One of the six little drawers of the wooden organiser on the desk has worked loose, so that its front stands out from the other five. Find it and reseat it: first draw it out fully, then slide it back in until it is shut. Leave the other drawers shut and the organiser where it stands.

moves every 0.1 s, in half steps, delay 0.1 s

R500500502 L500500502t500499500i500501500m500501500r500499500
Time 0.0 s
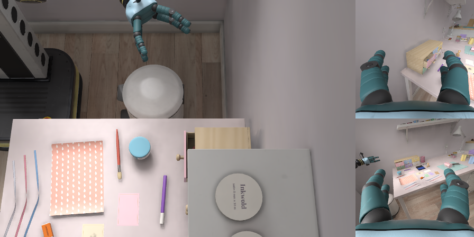C570 R299725327595507468468514406112t519434631i519566631m481566631r481434631e244768404 L490742392559507420419501441112t519566631i519434631m481434631r481566631e390768453

L499502496499502504500t500488500i500512500m500512500r500488500
L498508486496506511500
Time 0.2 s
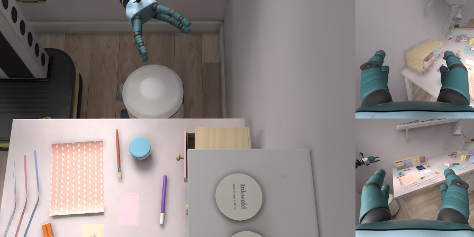C570 R299725327595507468468514406112t519434631i519566631m481566631r481434631e244768404 L490742392559507420419501441112t519565631i519435631m481435631r481565631e390768453

L497514471494512523500t500489500i500511500m500511500r500489500
L497520459492516533500t500489500i500511500m500511500r500489500
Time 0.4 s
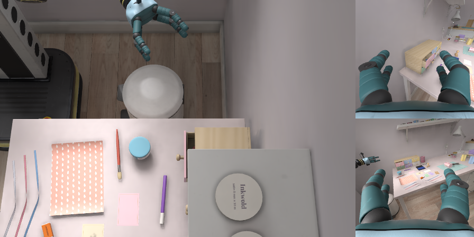C570 R299725327595507468468514406112t519434631i519566631m481566631r481434631e244768404 L490743390557508418418498442096t519555631i519444631m481444631r481556631e390768453

L495524450493518539500t500489500i500511500m500511500r500489500
L493526446494518544500t500489500i500511500m500511500r500489500
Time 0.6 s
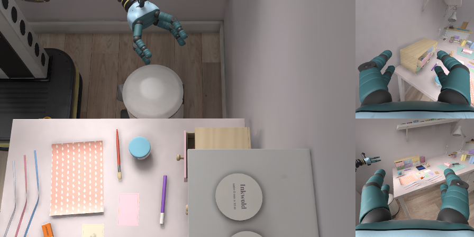C570 R299725327595507468468514406112t519434631i519566631m481566631r481434631e244768404 L490744387552512416416489447085t519550631i519449631m481449631r481551631e393767453

L492524444498516546500t500489500i500511500m500511500r500489500
L492524444502514547500t500489500i500511500m500511500r500489500
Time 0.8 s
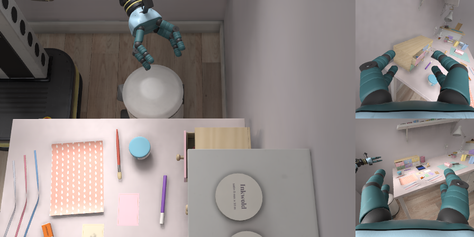C570 R299725327595507468468514406112t519434631i519566631m481566631r481434631e244768404 L489747382546516413416477451072t519543631i519455631m481455631r481545631e396767453

L490522441506510548500t500489500i500511500m500511500r500489500
L490522441510508548500t500488500i500511500m500511500r500489500
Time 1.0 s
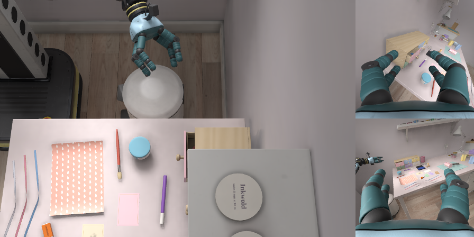C570 R299725327595507468468514406112t519434631i519566631m481566631r481434631e244768404 L488749377540523411418466454059t519536631i519461631m481461631r481539632e400766454

L490520441514506547500t500489500i500512500m500512500r500488500
L490520441516502546500t500494500i500511500m500511500r500489500e565480489
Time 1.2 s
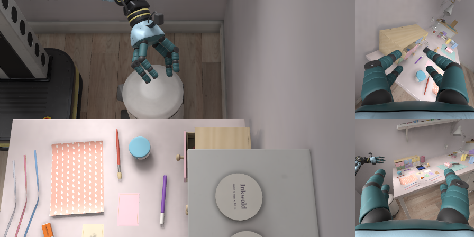C570 R299725327595507468468514406112t519434631i519566631m481566631r481434631e244768404 L488751372534530411422457455046t519529632i519468632m481468632r481532632e405764454

L490520439519498544500t500496500i500506500m500506500r500494500
L488522439521494544500t500497499i500503499m500503499r500497499
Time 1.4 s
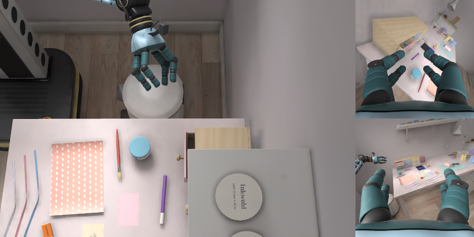C570 R299725327595507468468514406112t519434631i519566631m481566631r481434631e244768404 L487753367529539412428449453035t519525632i519474632m481474632r481526632e411763454

L489522437525490543500t500494498i500507498m500507498r500493498
L489522437528486539500t500499500i500502500m500502500r500498500
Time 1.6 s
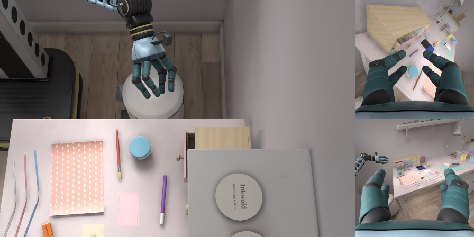C570 R299725327595507468468514406112t519434631i519566631m481566631r481434631e244768404 L486755362525547415435443449032t519523631i519475631m481475631r481525631e416761452

L491524437528482535500
L491526435529478532500
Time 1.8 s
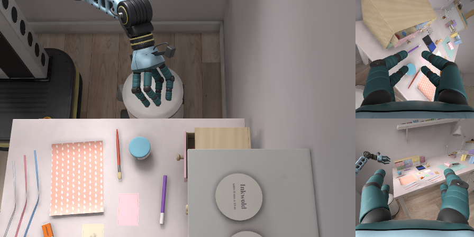C570 R299725327595507468468514406112t519434631i519566631m481566631r481434631e244768404 L485757358523554419442441444026t519521630i519478631m481478631r481522631e422759450

L491530435530474528500i500499500m500499500r500501500
L491532433530470524500t500501500
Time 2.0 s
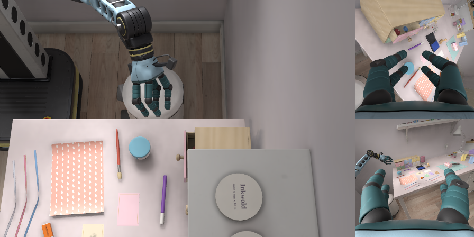C570 R299725327595507468467514406112t519434631i519566631m481566631r481434631e244768405 L484760351522565427453441434029t519522631i519477631m481477631r481523631e427756447

L493536434531466520500
R498498502 L494540432530464515500
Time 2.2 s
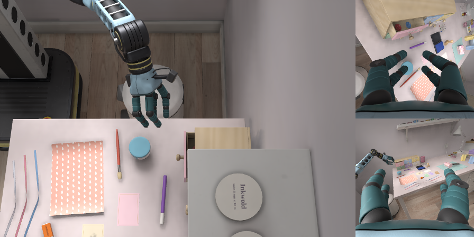C570 R299725327595507468467514406112t519434631i519566631m481566631r481434631e244768405 L484763347522571433460443428030t519523631i519477631m481477631r481523631e432754442

L496544432529460509500
L498550433526458503500
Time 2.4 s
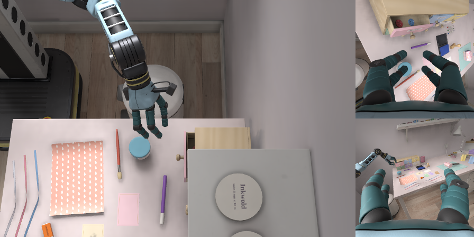C570 R299725327595507468467514406112t519434631i519566631m481566631r481434631e244768404 L483767340525579444473450418031t519523631i519477631m481477631r481523631e437751437

L499550435521460498500e532476422
L502550441517462495500
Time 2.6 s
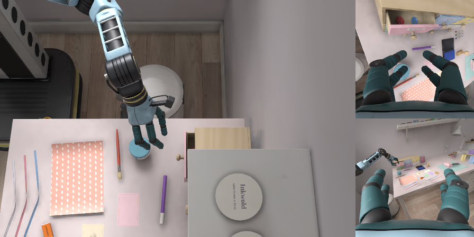C570 R299725327595507468467514406112t519434631i519566631m481566631r481434631e244768404 L484772334531583454484457411031t519523631i519477631m481477631r481523631e441748431

L502542454512470492500
L502532466508478491500
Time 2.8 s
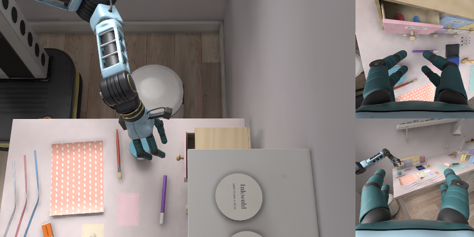C570 R299725327595507468467514406112t519434631i519566631m481566631r481434631e244768404 L484776330536585462493461408031t519523631i519477631m481477631r481523631e444746424

L500522480503486494500
hold
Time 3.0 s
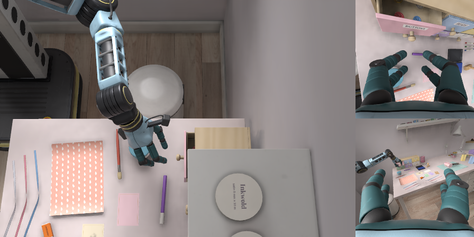C570 R299725327595507468467514406112t519434631i519566631m481566631r481434631e244768404 L484778327540585465497463407031t519523631i519477631m481477631r481523631e444746420

L499504496
L498500500
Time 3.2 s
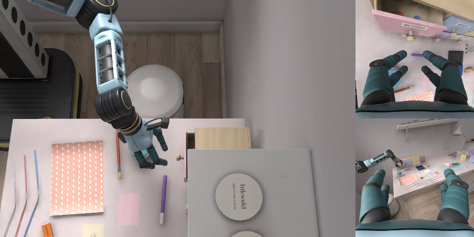C570 R299725327595507468467514406112t519434631i519566631m481566631r481434631e244768404 L485780326542585467500464407031t519523631i519477631m481477631r481523631e444745418

hold
hold
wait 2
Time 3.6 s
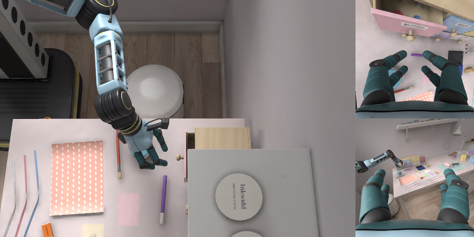C570 R299725327595507468468514406112t519434631i519566631m481566631r481434631e244768404 L485780326542584467500464407031t519523631i519477631m481477631r481523631e444745418

L497496504
hold
hold
L498496502
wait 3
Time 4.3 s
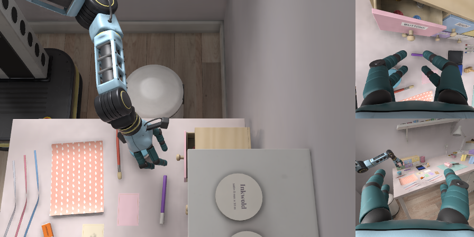C570 R299725327595507468468514406112t519434631i519566631m481566631r481434631e244768404 L484780326542584467500464407031t519523631i519477631m481477631r481523631e444745418

L508506503
L520516503
L530522503
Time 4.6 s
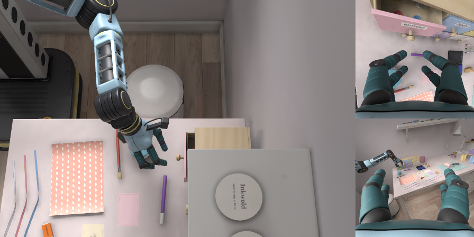C570 R299725327595507468468514406112t519434631i519566631m481566631r481434631e244768404 L485780326542584467500464407031t519523631i519477631m481477631r481523631e444745418

L534524502
L536520502
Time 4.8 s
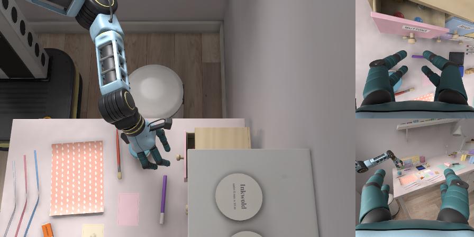C570 R299725327595507468468514406112t519434631i519566631m481566631r481434631e244768404 L487782326542585467500464407031t519523631i519477631m481477631r481523631e444745418

L536516502t500495500i500505500m500505500r500495500
L532510504
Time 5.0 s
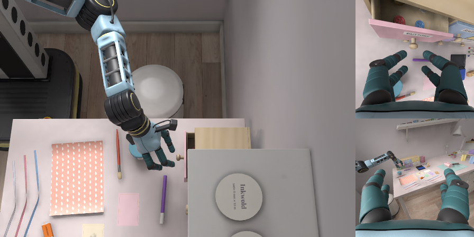C570 R299725327595507468468514406112t519434631i519566631m481566631r481434631e244768404 L489783326542585467500464407031t519523631i519477631m481477631r481523631e444745417

L526504503t500495500i500505500m500505500r500495500
L516500503t500495500i500505500m500505500r500495500
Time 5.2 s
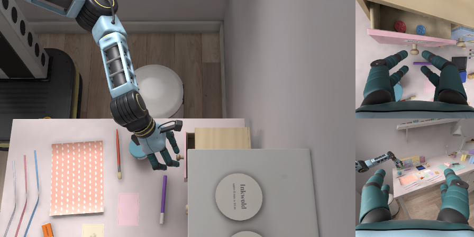C570 R299725327595507468468514406112t519434631i519566631m481566631r481434631e244768404 L493785326542585467500464407024t519520631i519480631m481480631r481520631e445745417

Lt500495500i500505500m500505500r500495500
Lt500495500i500505500m500505500r500495500
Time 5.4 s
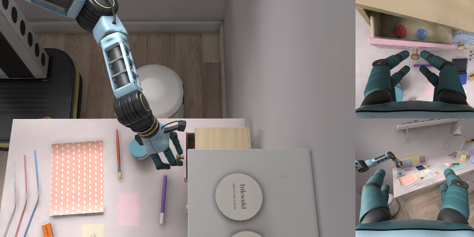C570 R299725327595507468468514406112t519434631i519566631m481566631r481434631e244768404 L495786326542585467500464407020t519518631i519482631m481482631r481518631e445744416

Lt500494500i500505500m500505500r500495500
L500498502t500499500i500505500m500505500r500495500
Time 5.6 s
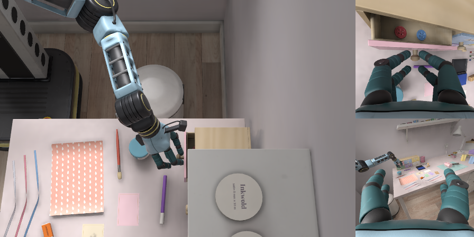C570 R299725327595507468468514406112t519434631i519566631m481566631r481434631e244768404 L495786326542585467500464407014t519515631i519485631m481485631r481515631e445744416

Li500501500m500505500r500495500
Lm500505500r500495500
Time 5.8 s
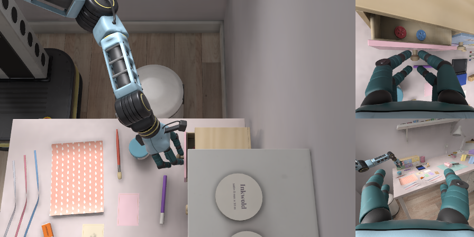C570 R299725327595507468468514406112t519434631i519566631m481566631r481434631e244768404 L495785326542584467499464407012t518514632i519486631m481487631r481513631e445744416

Li500499499m500505500r500495500
Lm500505500r500495500
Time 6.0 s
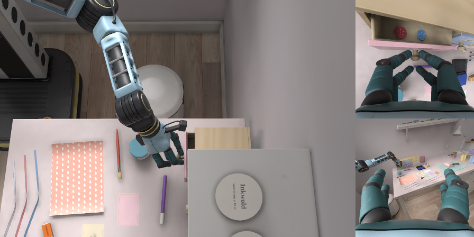C570 R299725327595507468468514406112t519434631i519566631m481566631r481434631e244768404 L495786326542585467500464407012t518515632i519487631m481491631r481509631e445744416

Lt500495498i500506498m500504498r500496498
Lt500489496i500516494m500512493r500488493
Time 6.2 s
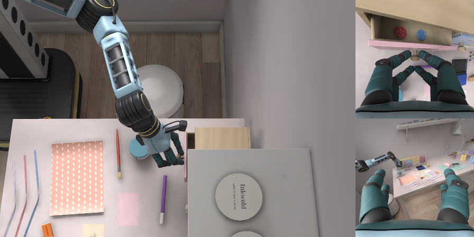C570 R299725327595507468468514406112t519434631i519566631m481566631r481434631e244768404 L495786326542584467500464407013t518514632i519486631m481493631r481507631e445744416

Lt500484493i500524489m500520488r500480488
Lt500488495i500517493m500514492r500486492
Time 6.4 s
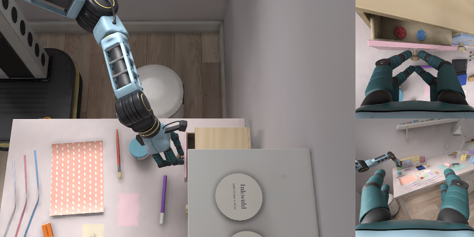C570 R299725327595507468468514406112t519434631i519566631m481566631r481434631e244768404 L495786326542584467500464407011t518514631i519487631m481493631r481507631e445744416

Lt500493497i500510496m500508496r500492496
L493496503
L486496502
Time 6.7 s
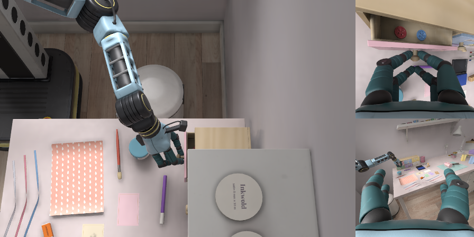C570 R299725327595507468468514406112t519434631i519566631m481566631r481434631e244768404 L495786326542585467500464407007t518512631i519489630m481494630r481506630e445744416

L473496501
L459496503
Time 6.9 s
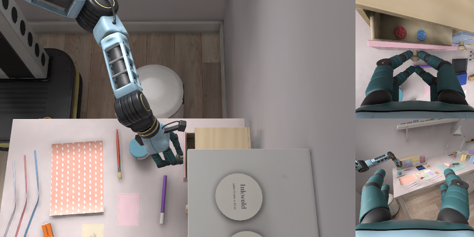C570 R299725327595507468468514406112t519434631i519566631m481566631r481434631e244768404 L494786326542585467500464407007t518512631i519489630m481494630r481506630e445744416

L445496502t500492497i500511496m500509496r500491496
L435496503t500493497i500510496m500508496r500492496
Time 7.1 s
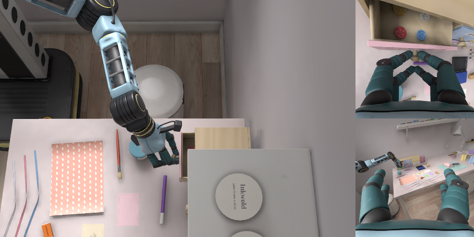C570 R299725327595507468468514406112t519434631i519566631m481566631r481434631e244768404 L491786326542585467500464407007t518512631i519489630m481494630r481506630e445745417

L429496502e500500514
L431496502t500491497i500512495m500511495r500489495e504494513
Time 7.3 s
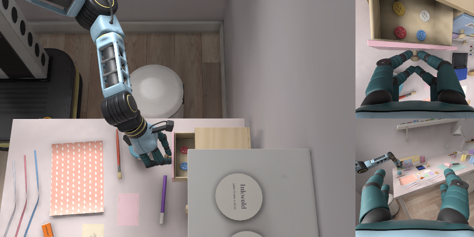C570 R299725327595507468468514406112t519434631i519566631m481566631r481434631e244768404 L486786326542584467500464407008t518512631i519489631m481494630r481506630e444746418

L439496501t500492497i500511495m500509495r500491495
L449496503t500491496i500514494m500512494r500488494
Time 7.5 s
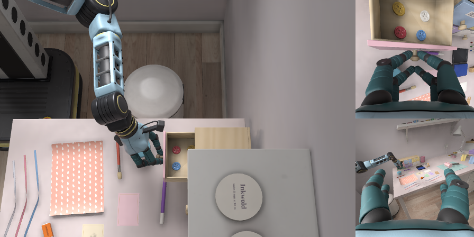C570 R299725327595507468468514406112t519434631i519566631m481566631r481434631e244768404 L480786326542584467500464407008t518512631i519489631m481494630r481506630e444746420

L461498503t500492497i500511495m500509495r500491495
L473498503t500493497i500510496m500508496r500492496
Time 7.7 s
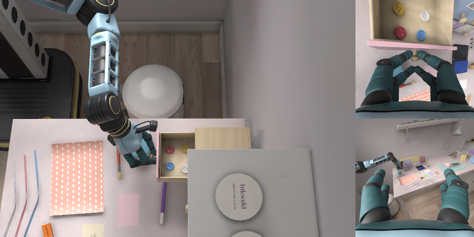C570 R299725327595507468468514406112t519434631i519566631m481566631r481434631e244768404 L477786326542584467500464407008t518512631i519489631m481494630r481506630e444746420

L481498503t500492497i500513495m500510495r500490495
Lt500493497i500510495m500508496r500492496
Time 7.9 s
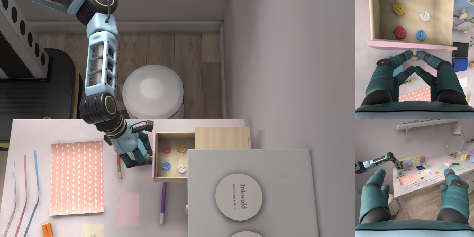C570 R299725327595507468468514406112t519434631i519566631m481566631r481434631e244768404 L474786326542584467500463407008t518512631i519489631m481494630r481506630e444746421

Li500510496
Lt500492497i500511495m500509496r500491496
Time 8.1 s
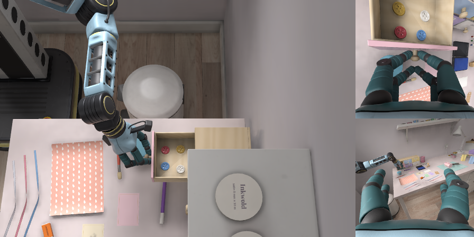C570 R299725327595507468468514406112t519434631i519566631m481566631r481434631e244768404 L474786326542584467500464407008t519512631i519489631m481494630r481506630e444746421

Lt500491496i500514494m500512494r500488494
Lt500489496i500516493m500514493r500486493
L498496502t500487494i500519491m500517491r500483491
L506496503t500485493i500521489m500519489r500481489
L516496503i500522488m500520488r500480488
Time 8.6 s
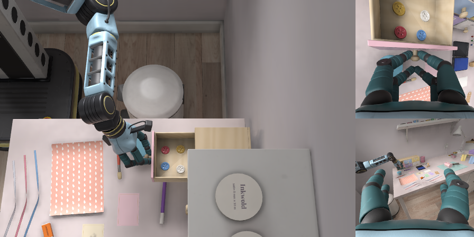C570 R299725327595507468468514406112t519434631i519566631m481566631r481434631e244768404 L474786326542584467499464407007t519512631i519489631m481494630r481506630e444746421

L536496502t500487495i500519491m500517491r500483491
L555496502t500492497i500512495m500510495r500490495
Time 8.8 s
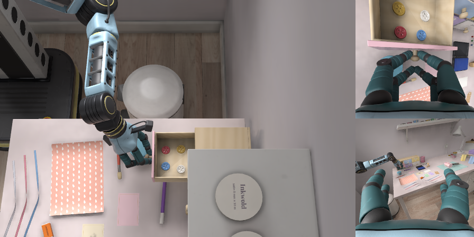C570 R299725327595507468468514406112t519434631i519566631m481566631r481434631e244768404 L475786326542585467500464407007t519512631i519489630m481495630r481505630e444746421

L571496502t500494498i500510496m500508497r500492497
L579496502t500493497i500511495m500509496r500491496
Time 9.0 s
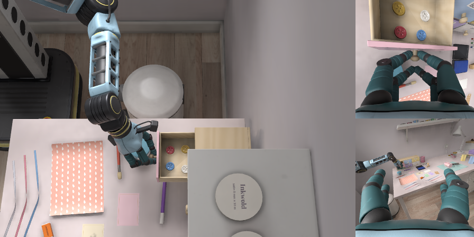C570 R299725327595507468468514406112t519434631i519566631m481566631r481434631e244768404 L477786326541585467500464407007t519512631i519489630m481495630r481505630e445745420

L581496502
L579496504t500491497i500514494m500512494r500488494
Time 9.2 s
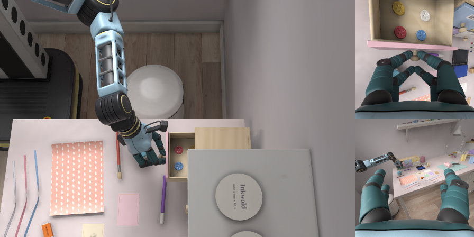C570 R299725327595507468468514406112t519434631i519566631m481566631r481434631e244768404 L485786326541585467500464407007t518512631i519489630m481494630r481506630e446744419

L569496502t500490496i500516493m500514493r500486493
L559496502t500488495i500518491m500516491r500484491
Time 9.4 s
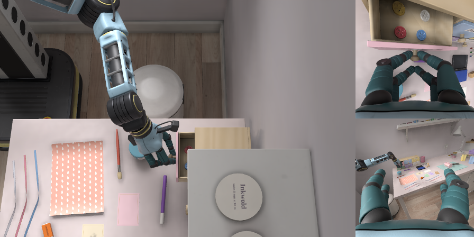C570 R299725327595507468468514406112t519434631i519566631m481566631r481434631e244768404 L492786326541585467500464407007t518512631i519489630m481494630r481506630e447742418

L542496503t500487494i500521490m500518490r500482490
L530496503t500486493i500523488m500520488r500480488
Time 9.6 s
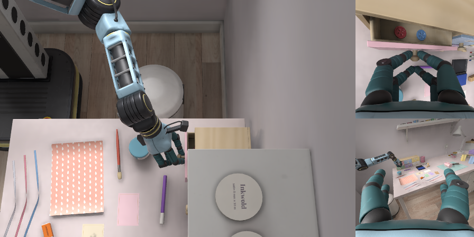C570 R299725327595507468468514406112t519434631i519566631m481566631r481434631e244768404 L497786326541585467500464407007t518512631i519489630m481494630r481505630e447741416

L518496503t500487494i500521489m500518490r500482490
L510496502t500492497i500513494m500511494r500489494
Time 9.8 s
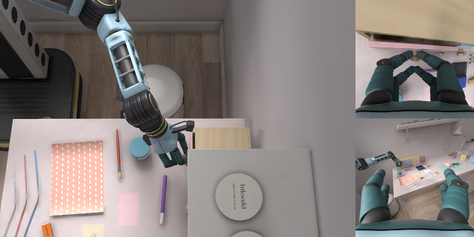C570 R299725327595507468468514406112t519434631i519566631m481566631r481434631e244768404 L500786326541585467500464407006t518512631i519489630m481495630r481505630e447740415

Lt500494498i500511496m500509496r500491496
L502496502i500510496m500508496r500492496
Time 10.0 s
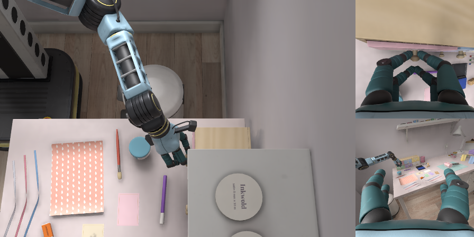C570 R299725327595507468468514406112t519434631i519566631m481566631r481434631e244768404 L501786326541585467500464407006t518512631i519489630m481495630r481505630e448740415

hold
Li500511495m500509495r500491495
Lt500492497i500514494m500512494r500488494
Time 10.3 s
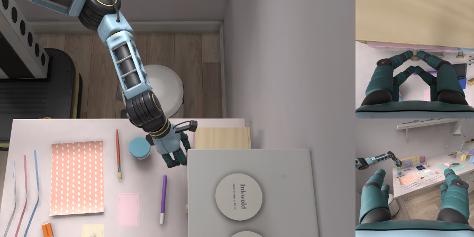C570 R299725327595507468468514406112t519434631i519566631m481566631r481434631e244768404 L502786326542585467500464407008t518513631i519489631m481493630r481507630e448740415

Lt500490496i500516493m500514493r500486493
Lt500495498i500508497m500507497r500493497
L498496502t500501500i500499500m500499500r500501500
Lt500502500i500498500m500498500r500502500
Lt500504500i500495500m500496500r500504500
L496498501t500511500i500489500m500487500r500513500
L493498503t500525500i500474500m500475501r500525501
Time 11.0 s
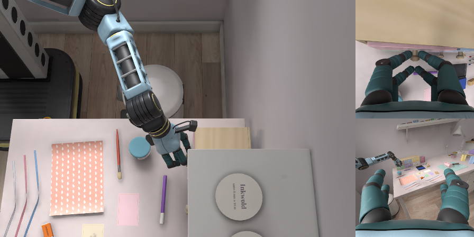C570 R299725327595507468468514406112t519434631i519566631m481566631r481434631e244768404 L502786326542585467500464407010t518514631i519488630m481492630r481508630e448740415

L487496504t500527499i500467499m500473501r500527501
L475494502t500516500i500481500e495510505
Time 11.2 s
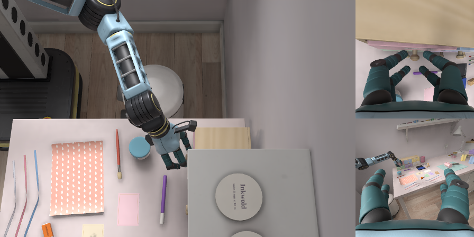C570 R299725327595507468468514406112t519434631i519566631m481566631r481434631e244768404 L501786326542584467500464407040t518529631i519473631m481478631r481522631e448740415

L461484501t500504500i500493500m500489500r500511500
L445472500i500502501r500505500
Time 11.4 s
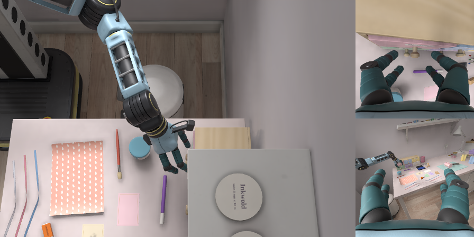C570 R299725327595507468468514406112t519434631i519566631m481566631r481434631e244768404 L500785326542584467500464407064t518540631i519460631m481467631r481533631e447740415

L435456503
L428440504i500502500
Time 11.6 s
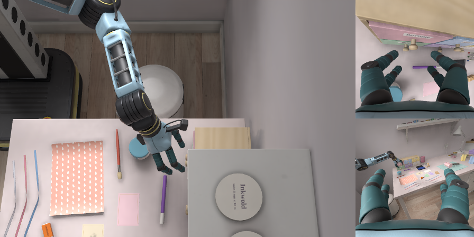C570 R299725327595507468468514406112t519434631i519566631m481566631r481434631e244768404 L495783326542584467499463407062t518539631i519461631m481463631r481537631e447741417

L433430502m500499500
L441426502
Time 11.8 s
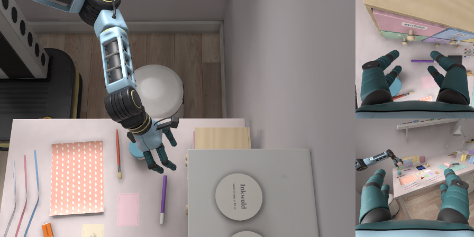C570 R299725327595507468468514406112t519434631i519566631m481566631r481434631e244768404 L489778326542584467499463407061t518538631i519462631m481463631r481537631e447741418

L453436502
L467452502
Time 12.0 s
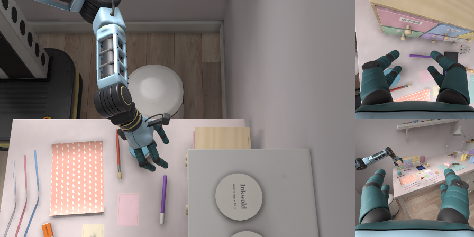C570 R299725327595507468468514406112t519434631i519566631m481566631r481434631e244768404 L485774326542584466499463407060t518538631i519462631m481463631r481537631e448740419

L480468500
hold
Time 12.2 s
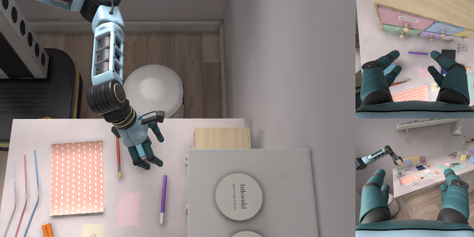C570 R299725327595507468468514406112t519434631i519566631m481566631r481434631e244768404 L482769326542584467499463407060t518538631i519462631m481462631r481537631e448739419

hold
hold
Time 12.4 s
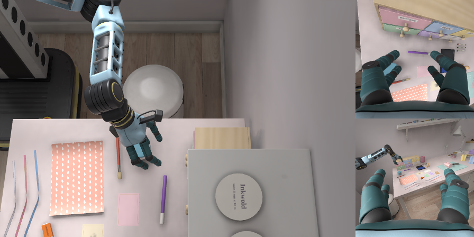C570 R299725327595507468468514406112t519434631i519566631m481566631r481434631e244768404 L481767326542584467500464407060t518538631i519462631m481462631r481537631e449738419

hold
hold
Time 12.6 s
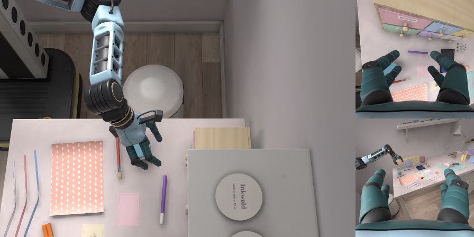C570 R299725327595507468468514406112t519434631i519566631m481566631r481434631e244768404 L481767326542584467500464407060t518538631i519462631m481462631r481537631e449738418

hold
hold
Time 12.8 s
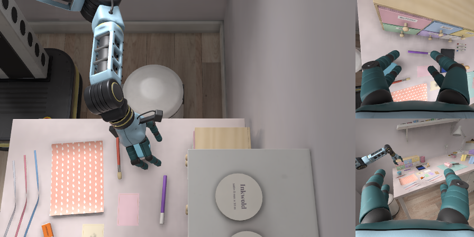C570 R299725327595507468468514406112t519434631i519566631m481566631r481434631e244768404 L481767326542584467500464407060t518538631i519462631m481462631r481537631e449738418

hold
hold
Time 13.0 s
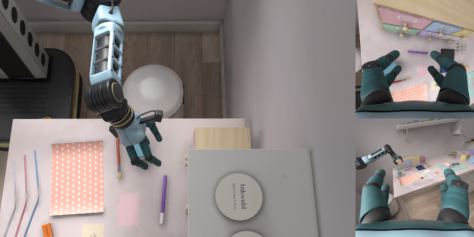C570 R299725327595507468468514406112t519434631i519566631m481566631r481434631e244768404 L481767326542584467500464407060t518538631i519462631m481462631r481537631e449738418

hold
hold
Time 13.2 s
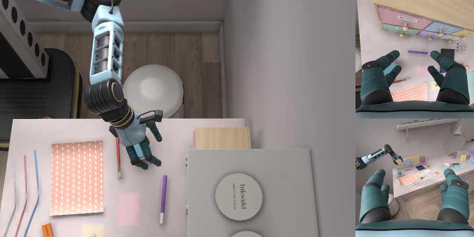C570 R299725327595507468468514406112t519434631i519566631m481566631r481434631e244768404 L481767326542584467500464407060t518538631i519462631m481462631r481537631e449738418

done
